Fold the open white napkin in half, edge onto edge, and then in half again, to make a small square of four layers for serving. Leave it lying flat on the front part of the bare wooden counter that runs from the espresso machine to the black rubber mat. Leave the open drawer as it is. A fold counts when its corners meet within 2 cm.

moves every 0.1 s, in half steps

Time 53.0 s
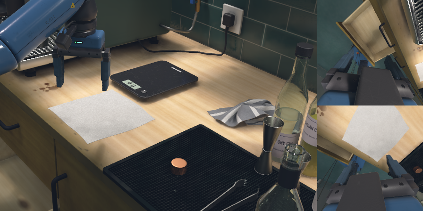C530 R462618476500600500600500493094e416583415 L365617520500600500600500493094e324570452

R500500500500500500460
R505502506500496500460
R513506515500490500460
R521512529500482500500
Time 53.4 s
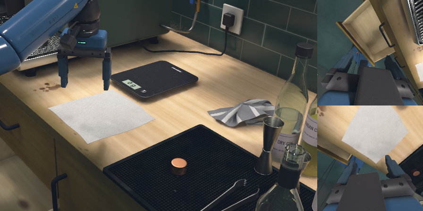C530 R464619478500600500600500499080e417583417 L365617520500600500600500493094e324570452

R532520541500474500460
R538524552501470502460
R541524557500468503462
R543524555500466500500
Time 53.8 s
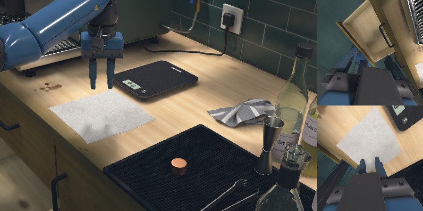C530 R473625490498600499597502522023e425579426 L365617520500600500600500493094e324570452

R543524555500466500500
R540524555500466500500
R539526553500466500500
R537526548500466500500
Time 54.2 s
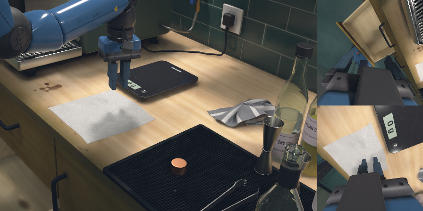C530 R482631502498600498588503547021e433573438 L365617520500600500600500493094e324570452

R533526543503468500500
R526522535503474500500
R519516523500482500500
R510508512500490500500
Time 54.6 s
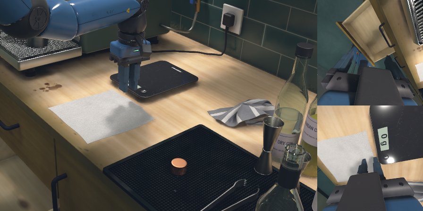C530 R487636509497600498578503562021e440566447 L365617520500600500600500493094e324570452

R504502505502496499500
hold
hold
hold
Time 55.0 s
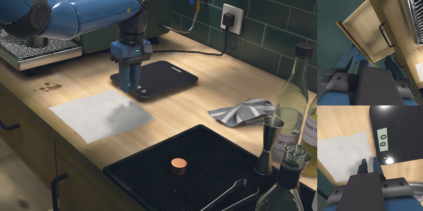C530 R487636509498600499578502563021e440566447 L365617520500600500600500493094e324570452

hold
R500510500
R499524498
R500532497
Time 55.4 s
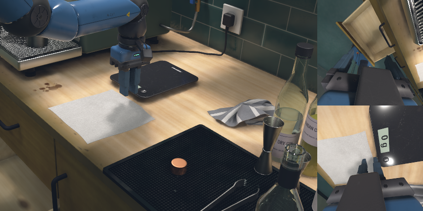C530 R487640509498600498578503563021e441565448 L365617520500600500600500493094e324570452

R502532499
R500528500
R500522500
R500514500
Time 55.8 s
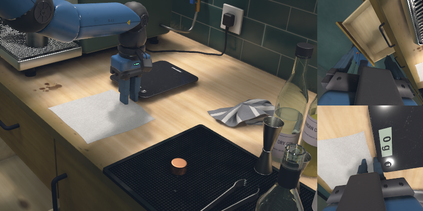C530 R487645509498600499578502563021e442564449 L365617520500600500600500493094e324570452

R499510498
hold
R499508498
R499506498
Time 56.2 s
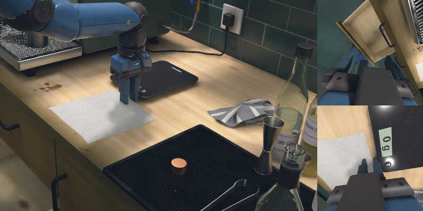C530 R487645509498600499578502563020e442564449 L365617520500600500600500493094e324570452

R499506498500500500496
hold
hold
hold
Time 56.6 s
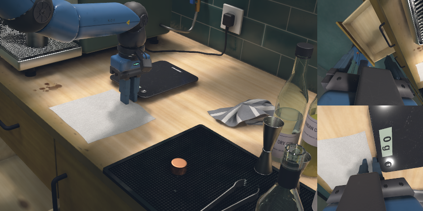C530 R487645509498600499578502563017e442564449 L365617520500600500600500493094e324570452

R500506500500500500496
hold
R500506500500500500497
hold
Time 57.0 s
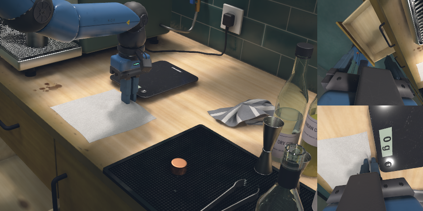C530 R487645509498600499578502563010e442564449 L365617520500600500600500493094e324570452

R500508500500500500497
hold
R500506500500500500497
hold
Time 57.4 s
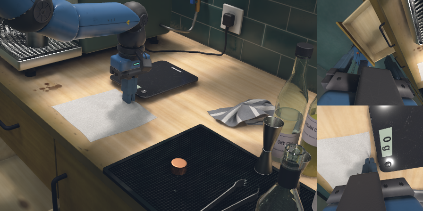C530 R487645509498600499578502563002e442564449 L365617520500600500600500493094e324570452

hold
hold
R497504497505500493500
R496500495511500485506
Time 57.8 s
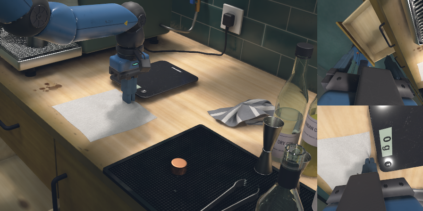C530 R487645509502600502578498563002e440565448 L365617520500600500600500493094e324570452

R495496494516500479500
R492492494521500475500
R491488492522500474500
R491486492521500472500
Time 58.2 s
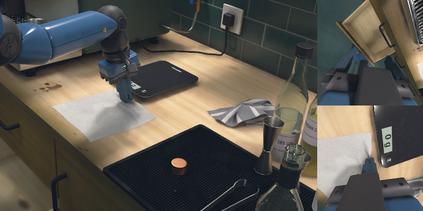C530 R486643508520597517575474560002e429576435 L365617520500600500600500493094e324570452

R490486490521500472500
R488488489523500471500
R485490489523500471500
R485490489521500472500
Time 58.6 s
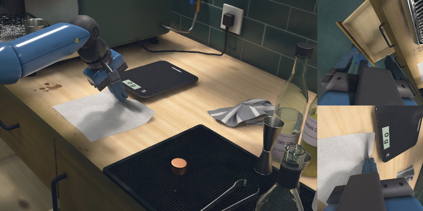C530 R483640505540586532567449554002e418582421 L365617520500600500600500493094e324570452

R483488486521500472500
R478488482521500475500
R471486477519498479500
R466486471516498482500
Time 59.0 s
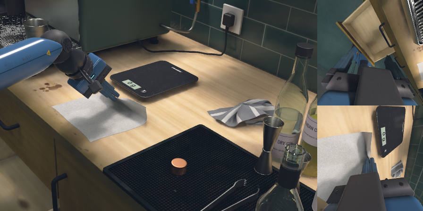C530 R477637501554572544556430545002e409584407 L365617520500600500600500493094e324570452

R467488473511500485500
R473490480508500488500
R485496489
hold
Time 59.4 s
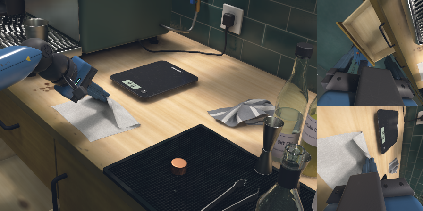C530 R472636497559565548551424541002e404584398 L365617520500600500600500493094e324570452

hold
hold
hold
hold
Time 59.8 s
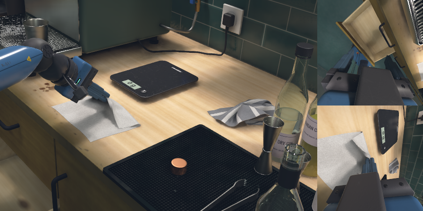C530 R473636497558566548551425542002e405584398 L365617520500600500600500493094e324570452

R487496490502500499500
R472496479
R462494469502500499500
R455494464502500499500
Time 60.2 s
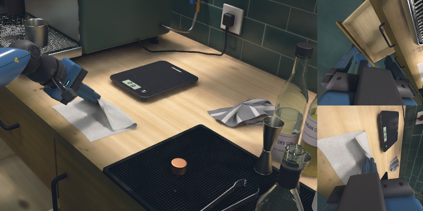C530 R466635492559565548550424541002e402583392 L365617520500600500600500493094e324570452

R453498461
R453502461
R456512466
R464520472
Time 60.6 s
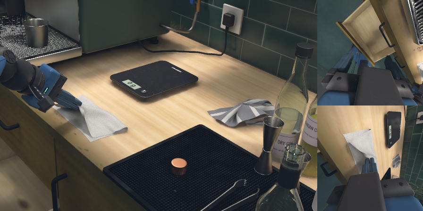C530 R456636484559564548550423541002e401581381 L365617520500600500600500493094e324570452

R476524481
R484522487
R492514494
hold
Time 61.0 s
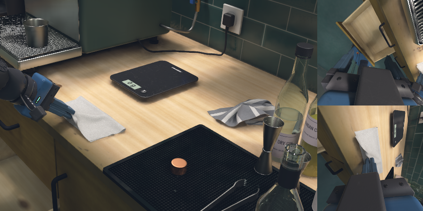C530 R453640482559564548550424541002e401580378 L365617520500600500600500493094e324570452

hold
hold
hold
R500500500500500500516
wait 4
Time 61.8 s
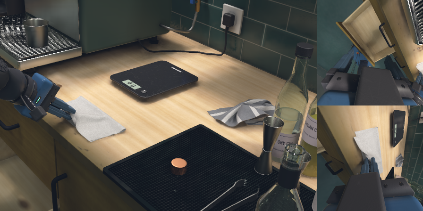C530 R453640482559565548550424541015e401580378 L365617520500600500600500493094e324570452

R500498500
R495494497
R487488490
R482486484
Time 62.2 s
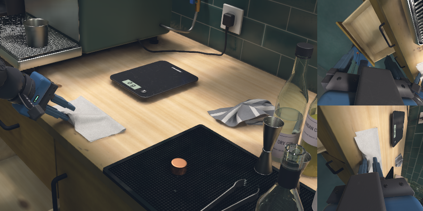C530 R452639481559565548550424541018e402580377 L365617520500600500600500493094e324570452

R480484482
R484486487
hold
hold
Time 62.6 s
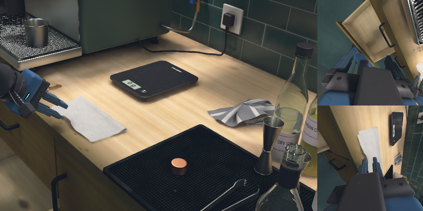C530 R449636478559564548550424541018e403578373 L365617520500600500600500493094e324570452

hold
hold
R500498503501508504509
R499496506502516509500
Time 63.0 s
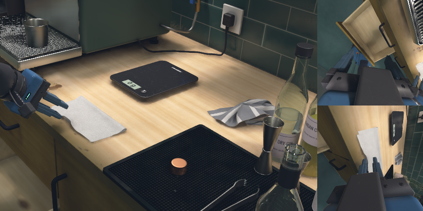C530 R449636478559565547552424539018e403579374 L365617520500600500600500493094e324570452

R500494510501522514500
R501494514501528517500
R501494517502530519500
R500494516501532520500
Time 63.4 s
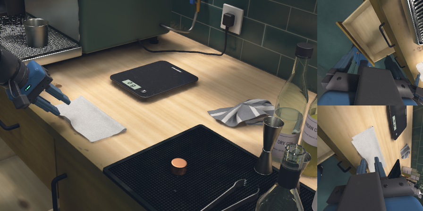C530 R449635481559572536568431526027e405581381 L365617520500600500600500493094e324570452

R500492516501532520500
R500492516502532519500
R500494516502532519500
R497494515502532522500
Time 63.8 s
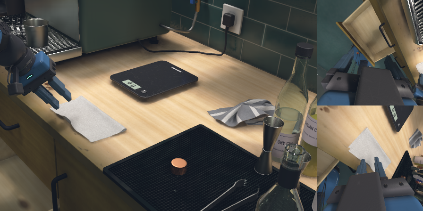C530 R449634485555580523581442506027e406583392 L365617520500600500600500493094e324570452

R497494515502530522500
R498494517501530520500
R500496516501532520500
R500500516502532519500
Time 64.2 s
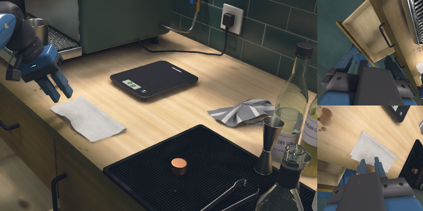C530 R448633489546588512588456485027e407584403 L365617520500600500600500493094e324570452

R500504516502532519500
R501506517501530520500
R501508517501530520500
R500508518502532519500
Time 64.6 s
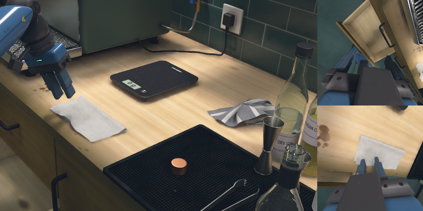C530 R449634492534594503588470462027e409583413 L365617520500600500600500493094e324570452

R500506518504532520500
R500506518504532520500
R500506518501530520500
R500508518501530520500
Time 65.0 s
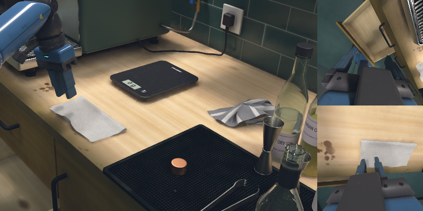C530 R448636497519598498579483441027e413582422 L365617520500600500600500493094e324570452

R500508518502530519500
R500506518502530519500
R500504516503524516500
R499502511502518512500
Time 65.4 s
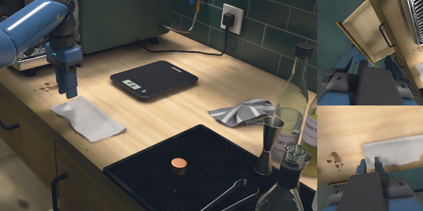C530 R448637501505600497566494425027e417580428 L365617520500600500600500493094e324570452

hold
R500500500501502502500
hold
hold
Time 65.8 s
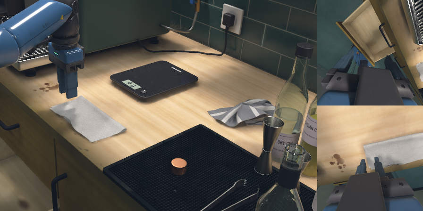C530 R448638501502600498563497422027e417580429 L365617520500600500600500493094e324570452

R500502500
R497514500
R496526501
R496532501
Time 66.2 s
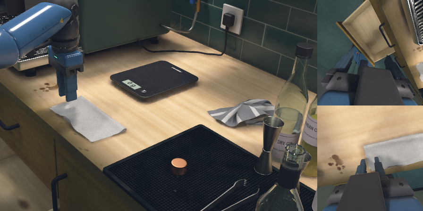C530 R448641501502600497563497422027e417580429 L365617520500600500600500493094e324570452

R497530500
R499522498
R499516498
hold
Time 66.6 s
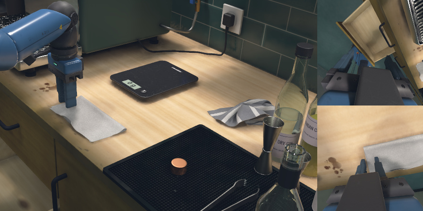C530 R448645501503600498563497422027e417580429 L365617520500600500600500493094e324570452

R499510498
R499508498
hold
hold
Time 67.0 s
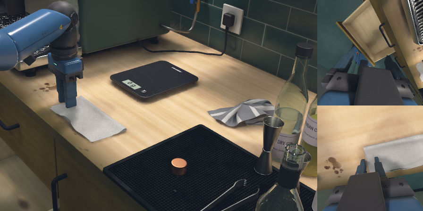C530 R448645501502600497563497422027e417580429 L365617520500600500600500493094e324570452

R499506498500500500496
hold
hold
R499506498498500501496
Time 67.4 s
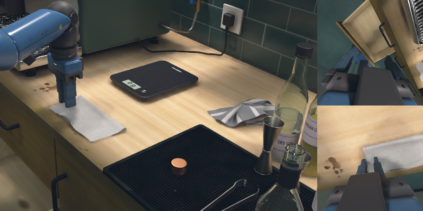C530 R447645501503600497563496422023e417580429 L365617520500600500600500493094e324570452

hold
R500506500501500502496
hold
R499506498500500500496
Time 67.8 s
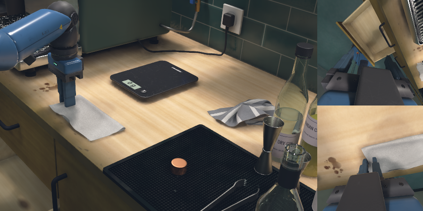C530 R448645501502600497563497422016e417580429 L365617520500600500600500493094e324570452

hold
R500506500500500500497
hold
R499506498501500502497
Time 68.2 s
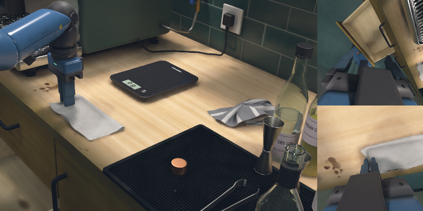C530 R448645501503600497563496422009e417580429 L365617520500600500600500493094e324570452

hold
R500506500
hold
hold
R505488493508500506500
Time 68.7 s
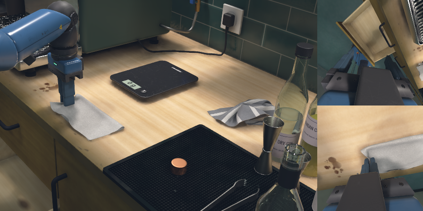C530 R448645501503600498563497422006e417580429 L365617520500600500600500493094e324570452

R510468487516500513500
R519452476521500516497
R526444468524502519500
R532448460525502521500
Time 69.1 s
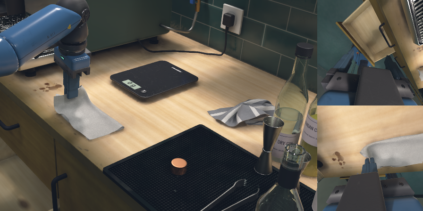C530 R451635497491599513562516423002e417582420 L365617520500600500600500493094e324570452

R538456455528502521506
R543468452528502521500
R543480452527502520500
R537492457522502518500
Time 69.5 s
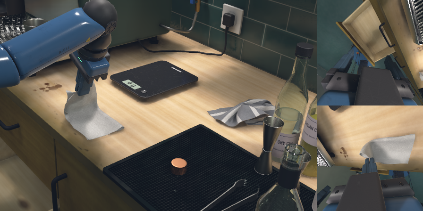C530 R461628486475591533556541428003e417583413 L365617520500600500600500493094e324570452

R529500466517500514500
R518502480509500508500
hold
hold
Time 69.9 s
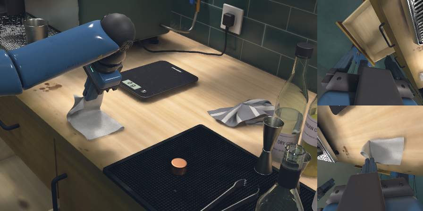C530 R465628482469586541552551432003e418583411 L365617520500600500600500493094e324570452

hold
hold
hold
hold
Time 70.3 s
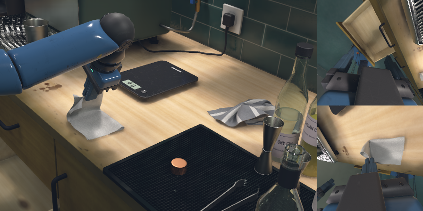C530 R465628482469586541553551432003e418583412 L365617520500600500600500493094e324570452

R510506487507502505500
R520514473513504510500
R526522463519504513500
R531530459523504515500
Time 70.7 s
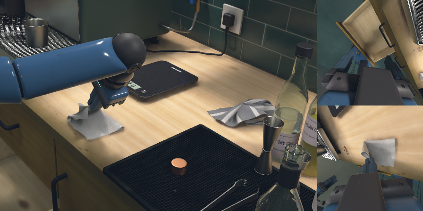C530 R469632476464578551546562437003e419583410 L365617520500600500600500493094e324570452

R529534466524504517500
R522532477520502515500
R513528484515502511500
R508520491509502508500
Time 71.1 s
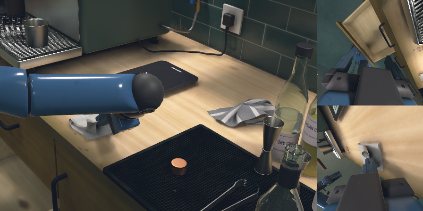C530 R474639471457566562538575446003e425582410 L365617520500600500600500493094e324570452

R502510496505500503500
hold
hold
R500500500500500500515
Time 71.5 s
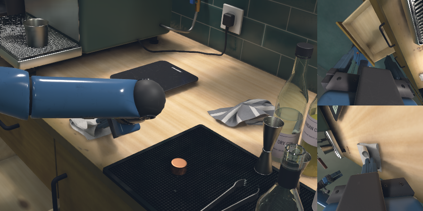C530 R474639471456564563537577447003e426582410 L365617520500600500600500493094e324570452

hold
hold
hold
R500498497
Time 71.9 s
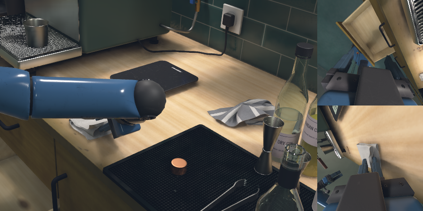C530 R474639471456564563537577448018e426582410 L365617520500600500600500493094e324570452

R507492489496500498500
R512488480492500496500
R515486477491500495500
R513488479492500494500
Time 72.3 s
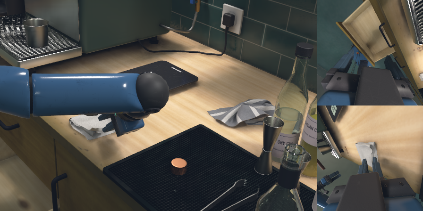C530 R477637466459569559540572443018e426582409 L365617520500600500600500493094e324570452

R508492488
hold
R502498499
hold
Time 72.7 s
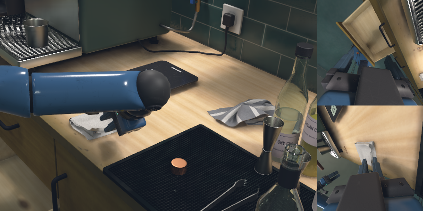C530 R478636465459570559540571443018e426582409 L365617520500600500600500493094e324570452

R498500501499500498482
R494498502492500494500
R490498503484500490500
R485498504477500485500
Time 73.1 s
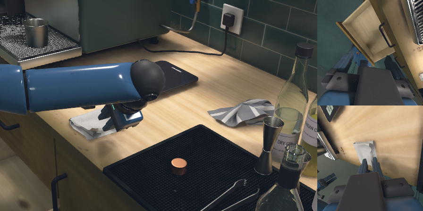C530 R476636466464577552544564437011e423582409 L365617520500600500600500493094e324570452

R482496507472500482500
R481496508471500480500
R482498507471500480500
R482500507471500480500
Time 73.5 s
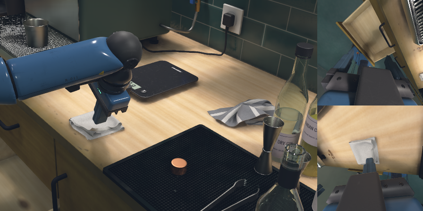C530 R472635468477592533552540425000e417583409 L365617520500600500600500493094e324570452

R484502508471500480500
R484504508472500482500
R485504507473500480500
R487504506476500483500
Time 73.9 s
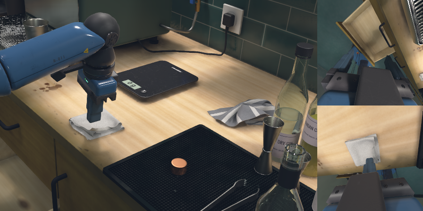C530 R469636469492599512557515419000e414584409 L365617520500600500600500493094e324570452

R489502506481500487500
R494500502
R497500500499500498500
hold
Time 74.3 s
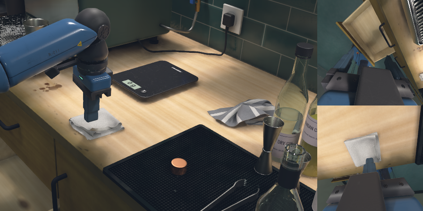C530 R467637470496600506557507418000e413584410 L365617520500600500600500493094e324570452

hold
R504508507496500498500
R506518513495500497500
R510522515495500497500
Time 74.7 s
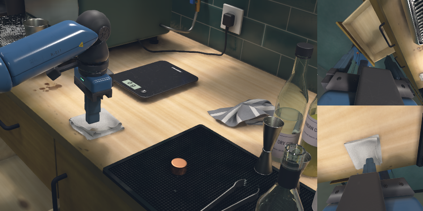C530 R468639472498600503557504418000e414583411 L365617520500600500600500493094e324570452

R513524515495500497500
R512520511495500497500
R511516501
R512508493
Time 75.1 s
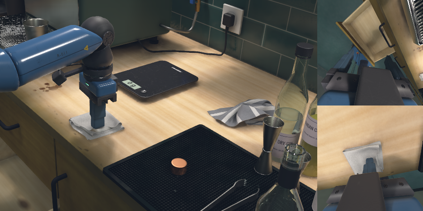C530 R471644473500600500557500418000e417583414 L365617520500600500600500493094e324570452

R511502485
R512500483
R513500484
R511502485
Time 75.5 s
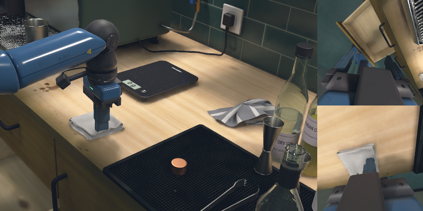C530 R474644470500600500557501418000e417583414 L365617520500600500600500493094e324570452

R508504488
R506506492
R503506495
R500506497499500498500
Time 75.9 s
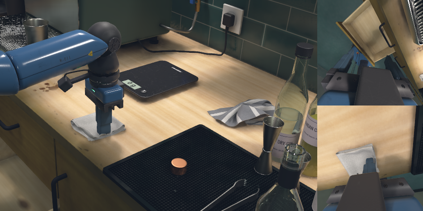C530 R475644468500600501557500418000e417583413 L365617520500600500600500493094e324570452

hold
hold
R500492497
R500476497
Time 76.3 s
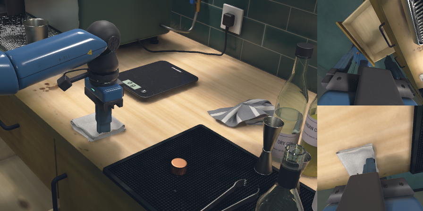C530 R475643468500600500557500418000e417583413 L365617520500600500600500493094e324570452

R503460497
R503456495
R502472496
hold
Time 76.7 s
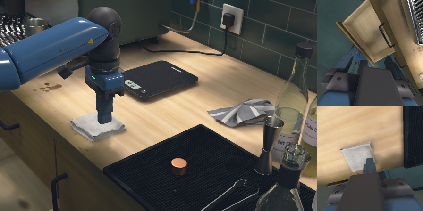C530 R476636467500600500557500418000e417583413 L365617520500600500600500493094e324570452

R500498500
hold
R500500500
R496504493
R490510485
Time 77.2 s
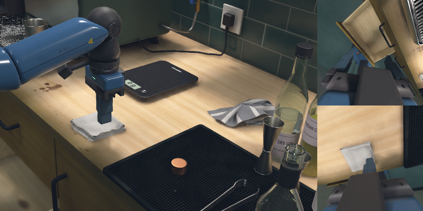C530 R476636467500600500557500418000e417583413 L365617520500600500600500493094e324570452

R483514480
R481518477
R486518483
R491518489
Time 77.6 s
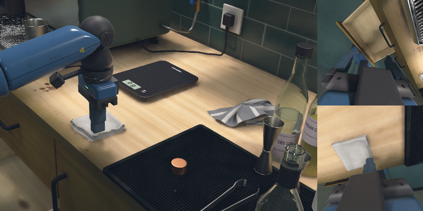C530 R472640463500600500557500418000e413584409 L365617520500600500600500493094e324570452

R494518492
R495518494
R496514495
R495512497
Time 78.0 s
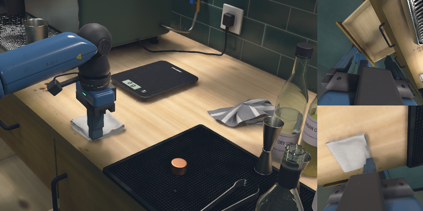C530 R471643461500600500557500418000e412584408 L365617520500600500600500493094e324570452

R497510500
R500506500
hold
hold
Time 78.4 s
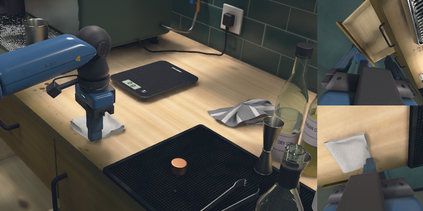C530 R471644461501600500557500418000e411584408 L365617520500600500600500493094e324570452

hold
R499494498
R499480498500500500540
R507458499500500500540
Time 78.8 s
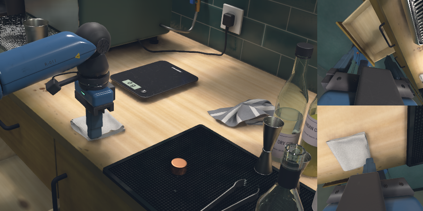C530 R471641461500600500557500418000e411584407 L365617520500600500600500493094e324570452

R515440496500500500540
R521428493500500500540
R522426492500500500540
R521436493498500501540
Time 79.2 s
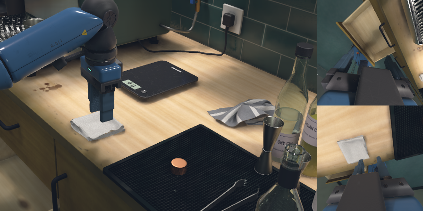C530 R475626460501600500557500418046e414584409 L365617520500600500600500493094e324570452

R516452494498500501540
R509474498500500500540
hold
hold
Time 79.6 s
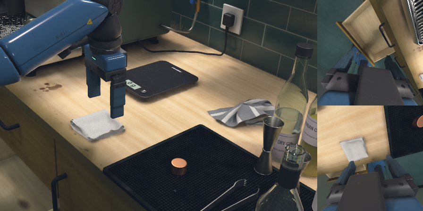C530 R477621459500600500557500418093e416583411 L365617520500600500600500493094e324570452

hold
hold
R502500499
hold
hold
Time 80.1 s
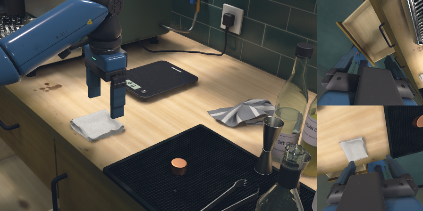C530 R477621459500600500557500418093e416583411 L365617520500600500600500493094e324570452

hold
hold
hold
hold
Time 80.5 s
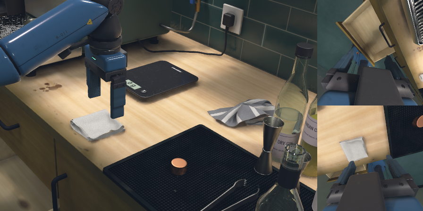C530 R477621459500600500557500418093e416583411 L365617520500600500600500493094e324570452

hold
hold
hold
hold
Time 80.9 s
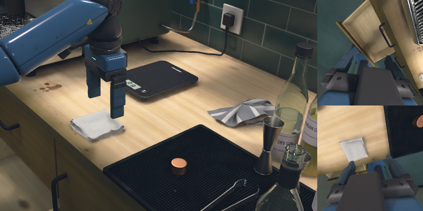C530 R477621459500600500557500418093e416583411 L365617520500600500600500493094e324570452

done
